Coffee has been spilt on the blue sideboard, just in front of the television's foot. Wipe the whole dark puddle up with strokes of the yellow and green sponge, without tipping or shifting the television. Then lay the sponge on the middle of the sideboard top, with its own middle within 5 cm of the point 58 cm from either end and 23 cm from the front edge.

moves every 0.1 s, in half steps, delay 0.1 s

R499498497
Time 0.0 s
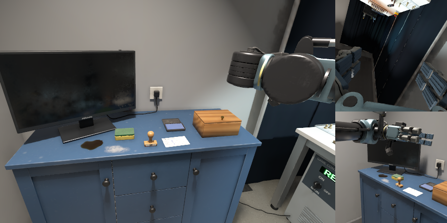C524 R604518390590513542457518588120

R487500501504498508500
R470502506508496518500
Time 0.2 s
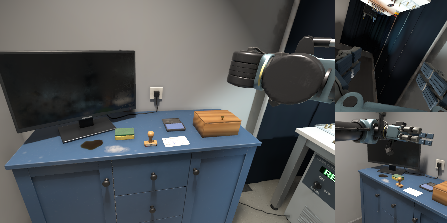C524 R604518390590513542457518588120

R450504513513494528500
R434506518518492539500
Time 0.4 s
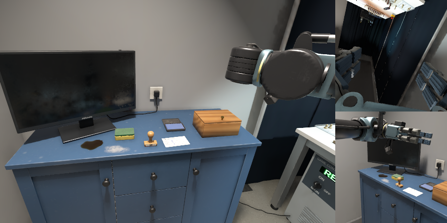C524 R600519391588518544454511588120

R424510521520492548500
R420514521520494550500
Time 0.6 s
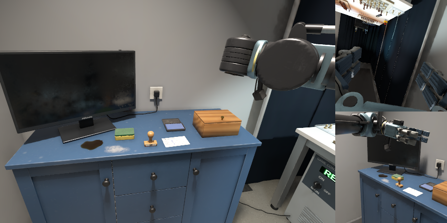C524 R593520393583528548451498587120

R418518521519496552500
R415522522518498554500
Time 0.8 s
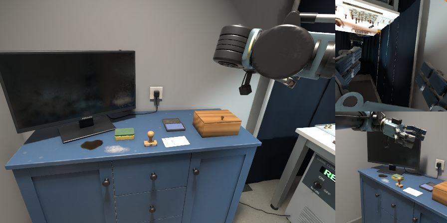C524 R585521395576538552451483585120

R411526520516500553500
R409528521514502554500
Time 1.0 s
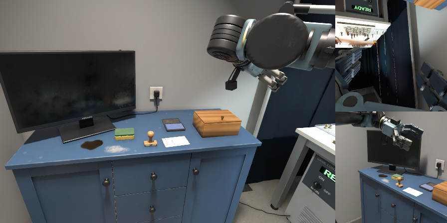C524 R576524398568549555455468584120

R407530521512506554500
R406534523512508554500
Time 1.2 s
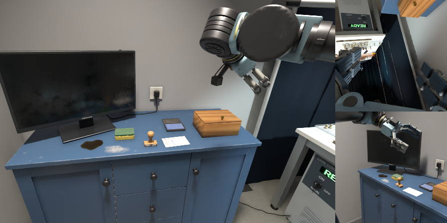C524 R567527400559558557464456582120

R402536523510510553500
R402540523508512554500
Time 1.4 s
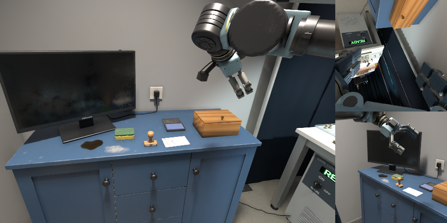C524 R557531403550565557476447581120

R397542524506516553500
R397546526506518553500
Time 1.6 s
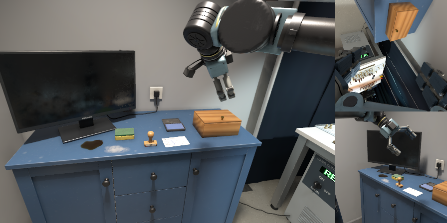C524 R547535405540572557491442581120

R391550528504520553500
R391554528503522550500
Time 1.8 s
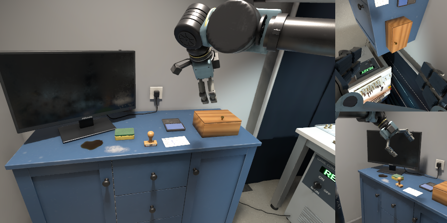C524 R536539408530577556507440579120

R391556530502524548500
R391556530500526547500
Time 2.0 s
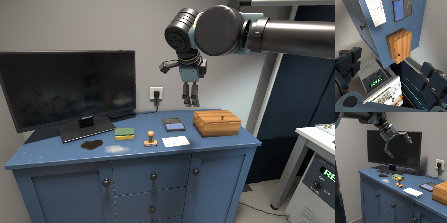C524 R525545411521581554524442577120

R391558530500528545500
R393560529499530542500
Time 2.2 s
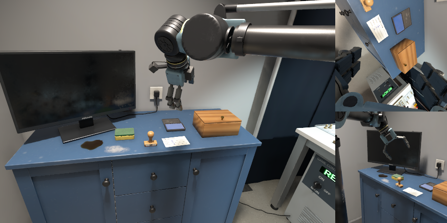C524 R513551414514584553541447574120

R395562529500530540500
R396566532501530539500
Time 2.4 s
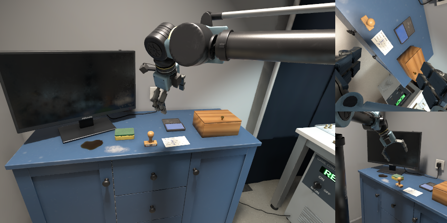C524 R503557417507585552556454568120

R398568533501532537500
R399570535501532537500
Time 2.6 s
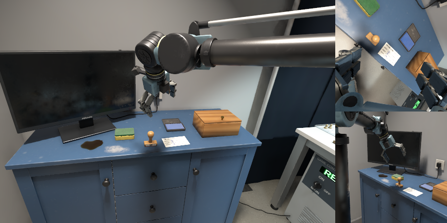C524 R492564421502586552569462561120

R403570536499532536500
R404574539499532536500
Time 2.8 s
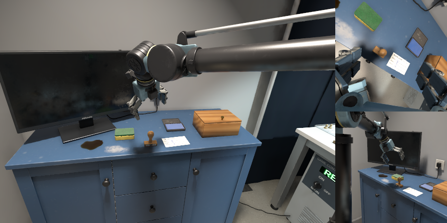C524 R482571425497585552581471552120

R408576540500532534500
R413580540498532533500
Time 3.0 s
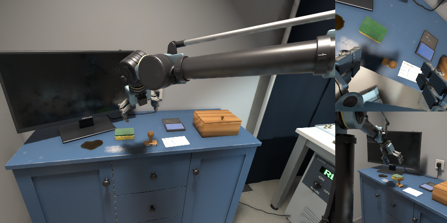C524 R472579429493585552589482541120

R423578542497526531500
R437574543497520525500
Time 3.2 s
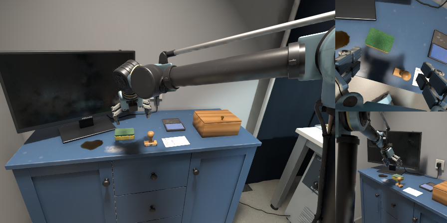C524 R464587433490584553595493531120

R453560536498512516500
R466546528499508508500
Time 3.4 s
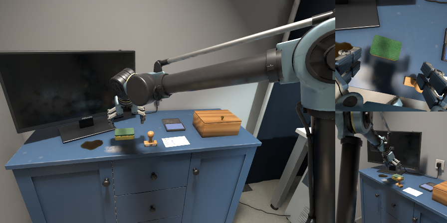C524 R458594438486584553597500525120

R479528516499504504500
hold
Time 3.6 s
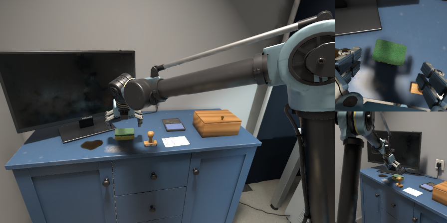C524 R455598440486584553597503522120

R498500499
hold
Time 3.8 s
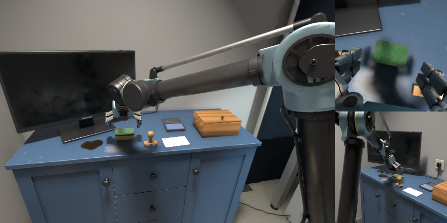C524 R454599441486584552597503522120

hold
hold
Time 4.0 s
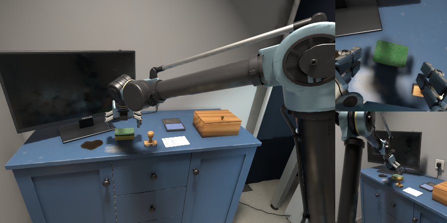C524 R454599441485584552597503522120

hold
R499498497
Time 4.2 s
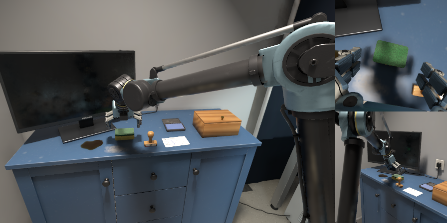C524 R454599441485584552597503522120

hold
hold
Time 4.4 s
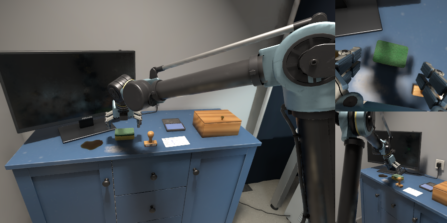C524 R454599441485584552597503522120

R498502499
R495520509
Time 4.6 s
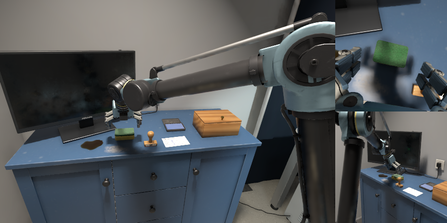C524 R454599441485584552597503522120

R492540521
R491552529
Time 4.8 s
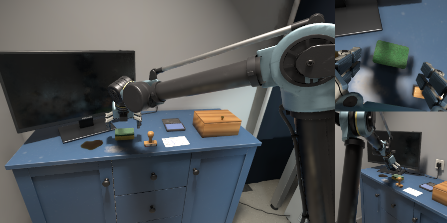C524 R454602442485584552597503522120

R492552527
R492542522
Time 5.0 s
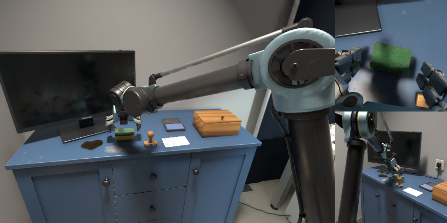C524 R453607445485584552597503522120

R494530515
R497516507
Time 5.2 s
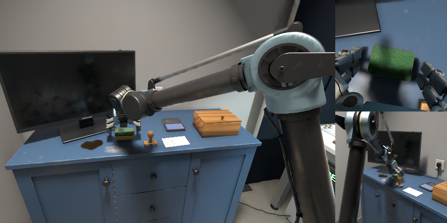C524 R452612448485584552597503522120

hold
hold
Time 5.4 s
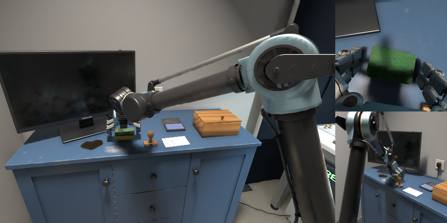C524 R452613448485584552597503522120

R498498499500500500461
hold
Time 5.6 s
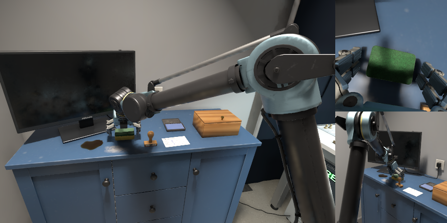C524 R452613448485584552597503522120

hold
hold
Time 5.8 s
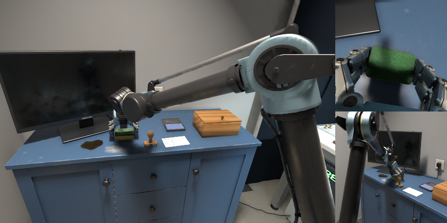C524 R452613448485584552597503522089

R499498497
R495480496500492500500
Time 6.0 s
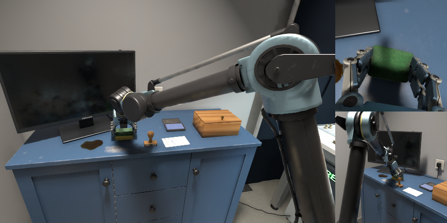C524 R452613448485584552597503522083

R488462491500482500500
R484460486500472500500
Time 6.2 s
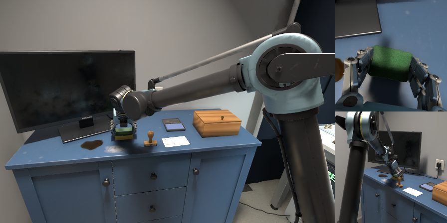C524 R451610448484584552597503526082

R480472484502470501500
R485486488502478501500
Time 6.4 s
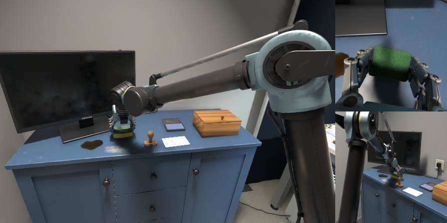C524 R450607446478584550593503536082

hold
hold
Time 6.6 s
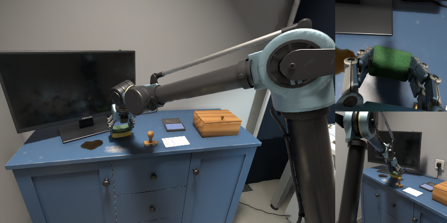C524 R448606445475584549591503542082

hold
R484508486500486500500
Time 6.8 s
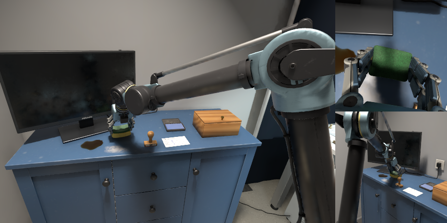C524 R448606445475584549591503542082

R467518473500474500500
R459524466500470500500
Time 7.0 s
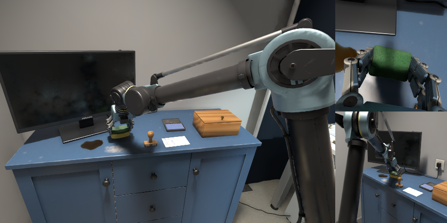C524 R446607444472584547588503548082

R463526467500476500500
R466526472499484502500
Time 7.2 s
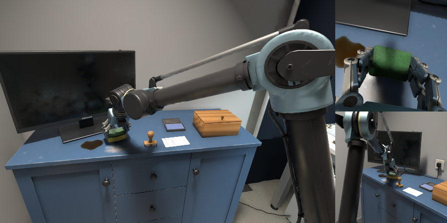C524 R442609440467584544582503556082

R465524474
R460516470
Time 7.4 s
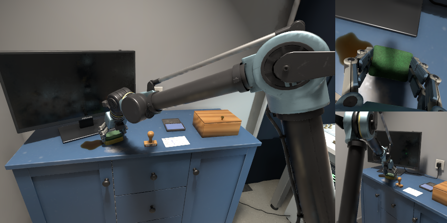C524 R439612438465583542580503560082

R452508463
R446504461
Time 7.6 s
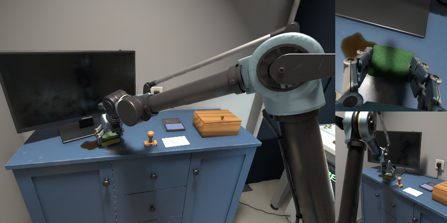C524 R435613435465583542580503560083

R444502460
R446502461
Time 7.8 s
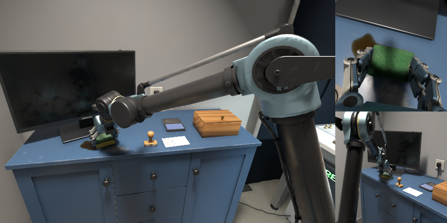C524 R430613431465583542580503560083

R447504459
R447504459
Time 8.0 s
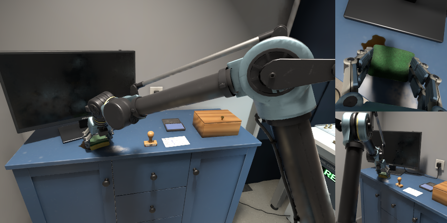C524 R424613427465583542580503560083

R446502461
R447502465
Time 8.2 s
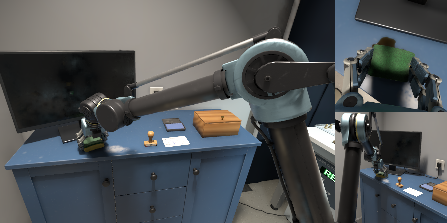C524 R419613423465583542580503560083

R446502473
R451502494
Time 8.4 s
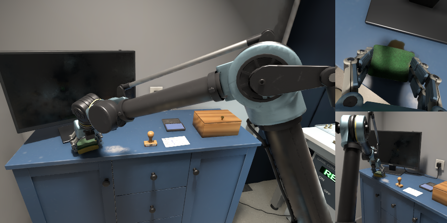C524 R414613420465583542580503560083

R457502518500500500500
R475504538
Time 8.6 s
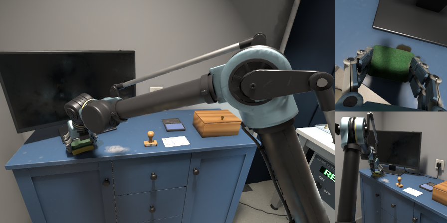C524 R409613420465584542580503560083

R493504547
R521502546
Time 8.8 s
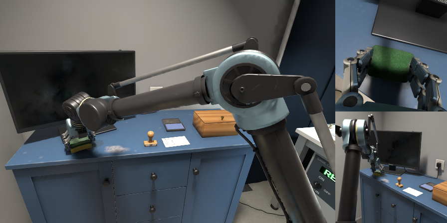C524 R407614424465584542580503560083

R538502542
R549502540
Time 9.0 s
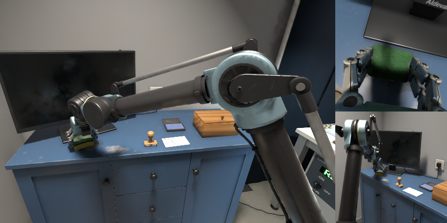C524 R410613428465584542580503560083

R551502540
R554500539
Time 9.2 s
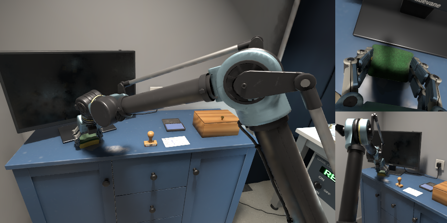C524 R415614432464583542580503561083

R554500539
R554496539
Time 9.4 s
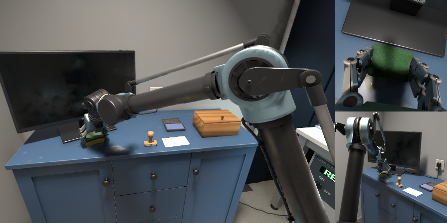C524 R420613436464583542579504561083

R554490539
R555476535
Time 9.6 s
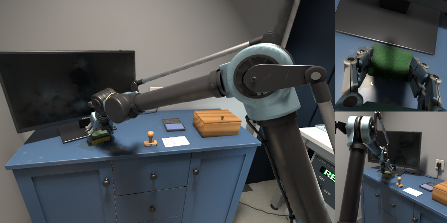C524 R425613440464583542579503561082

R555464531
R562456529
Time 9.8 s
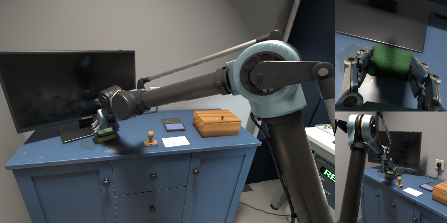C524 R431610444464583542580503560082

R564458530
R560466527
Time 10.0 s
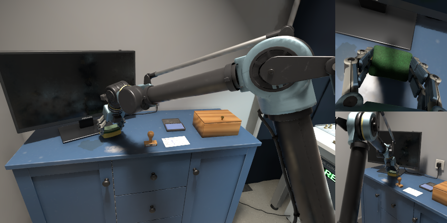C524 R437606447465584542580503560082

R550476521
R530486511
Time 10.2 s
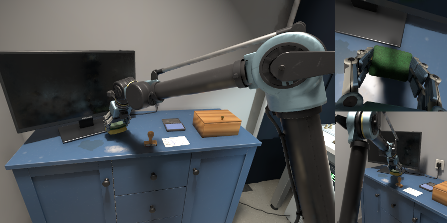C524 R443603450465584542580503560082

R510494502
hold
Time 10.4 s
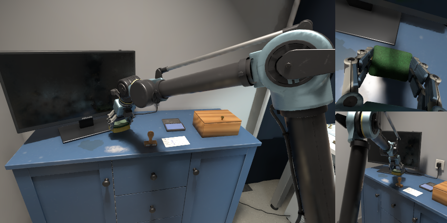C524 R446602451465584542580503560082

hold
R519500513
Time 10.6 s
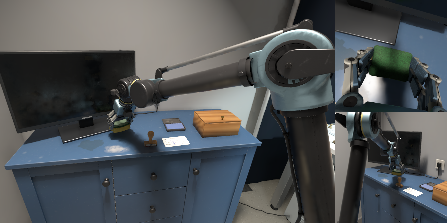C524 R446602451465584542580503560082

R540500530
R562502545
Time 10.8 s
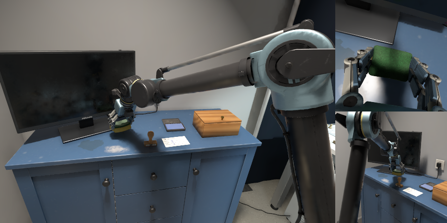C524 R449602453465584542580503560082

R568504551500498500500
R577504556
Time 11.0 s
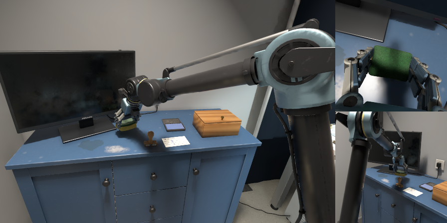C524 R455602458465584542580503560082

R577504556500498500500
R575506556
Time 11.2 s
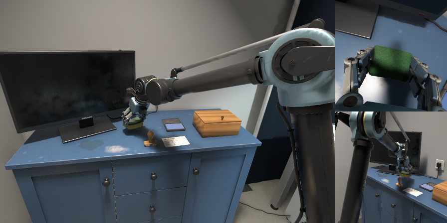C524 R463603464464584542579503561082

R572512554501498498500
R557524541
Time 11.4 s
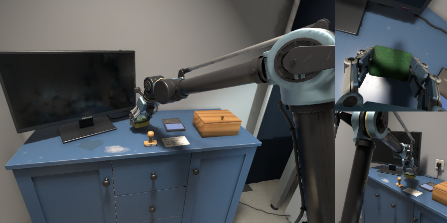C524 R471604470464584541579504562082

R541536528
R522538517
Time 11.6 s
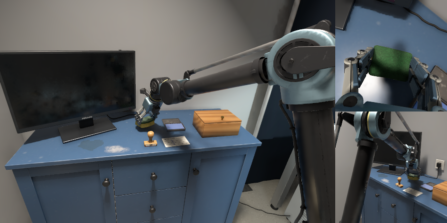C524 R477607474464584541578503562082

R512532509
R504518501
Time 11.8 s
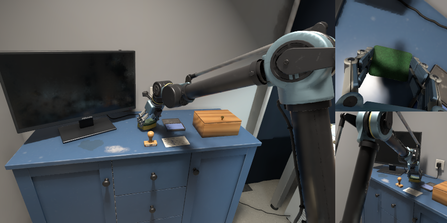C524 R479611475464584541578503562082

hold
hold
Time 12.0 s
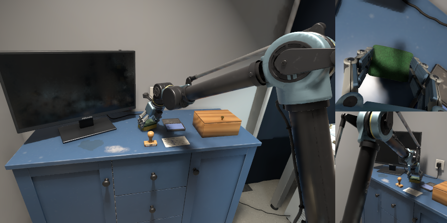C524 R479613476464584541578503562083

hold
R498500499500500500534
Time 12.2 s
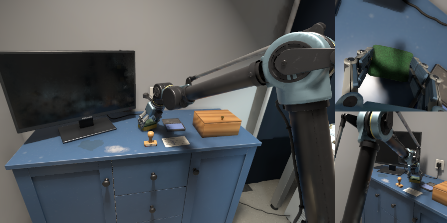C524 R479613476464584541578503562083

hold
hold
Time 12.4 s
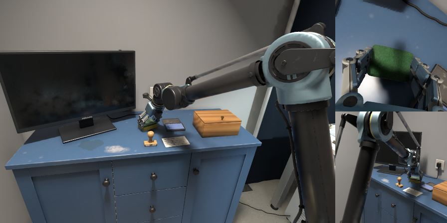C524 R479613476464584541578503562092

hold
hold
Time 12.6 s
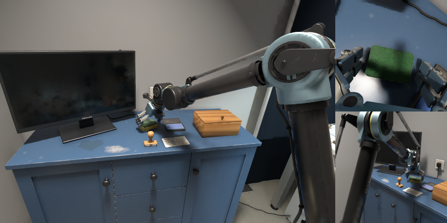C524 R479613476464584541578503562117

hold
R500488494
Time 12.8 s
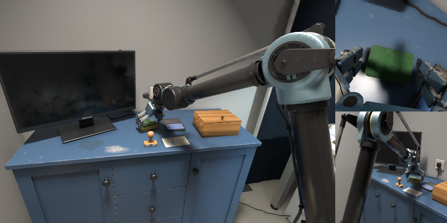C524 R479613476464584541578503562117

R507470488
R511452481
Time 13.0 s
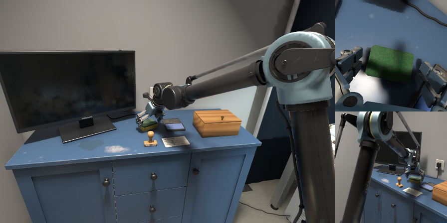C524 R479611475464584541578503562117

R515440478
R515432476
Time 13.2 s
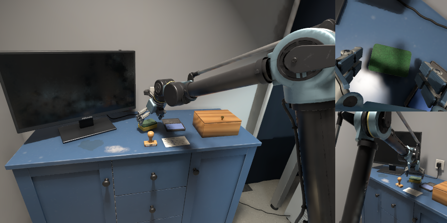C524 R481606473464584541578503562117

R519424473
R521420474
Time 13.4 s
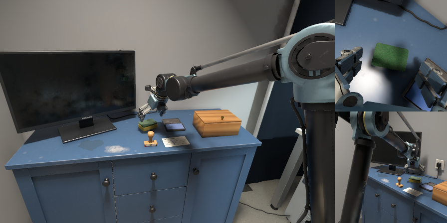C524 R483599471464584541578503562117

R519420473
R515428478
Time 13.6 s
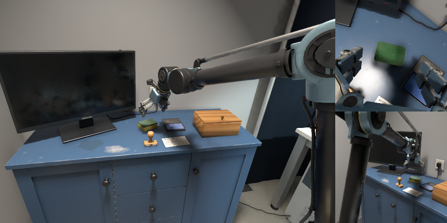C524 R485591468464584541578503562117

R511442481
R507462488
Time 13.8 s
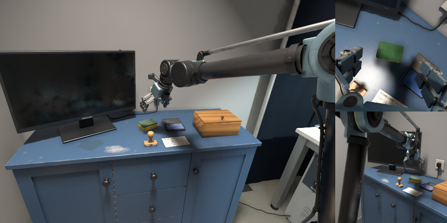C524 R487583466464584541578503562117

hold
hold
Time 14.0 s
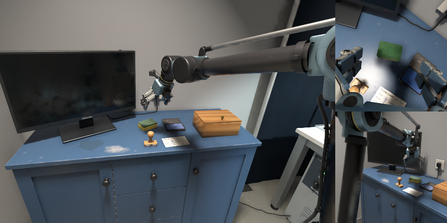C524 R488580465464584541578503562117

hold
hold
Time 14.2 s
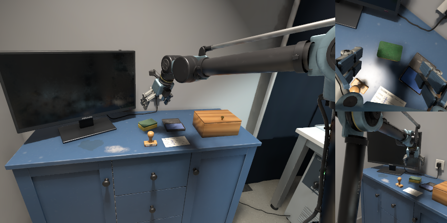C524 R488580465464584541578503562117

hold
hold
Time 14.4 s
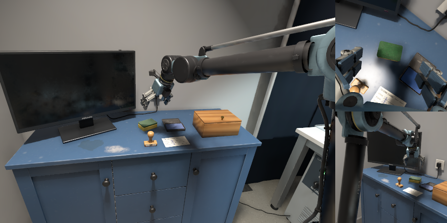C524 R488580465464584541578503562117

hold
hold
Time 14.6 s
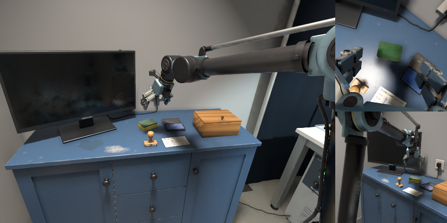C524 R488580465464584541578503562117

hold
hold
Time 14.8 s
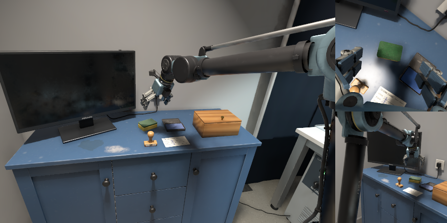C524 R488580465464584541578503562117

hold
hold
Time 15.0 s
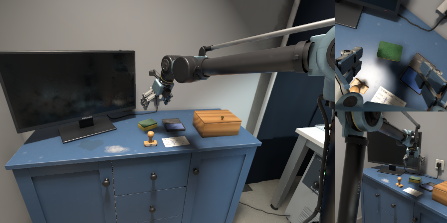C524 R488580465464584541578503562117

hold
hold
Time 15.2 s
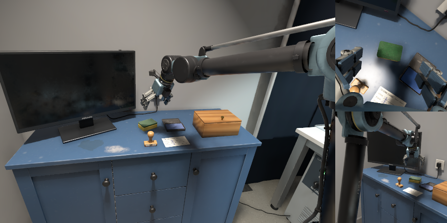C524 R488580465464584541578503562117

hold
hold
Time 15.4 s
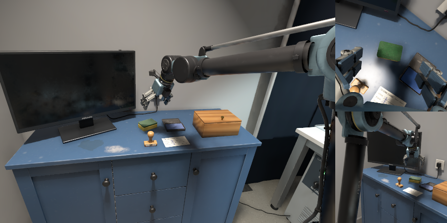C524 R488580465464584541578503562117

done
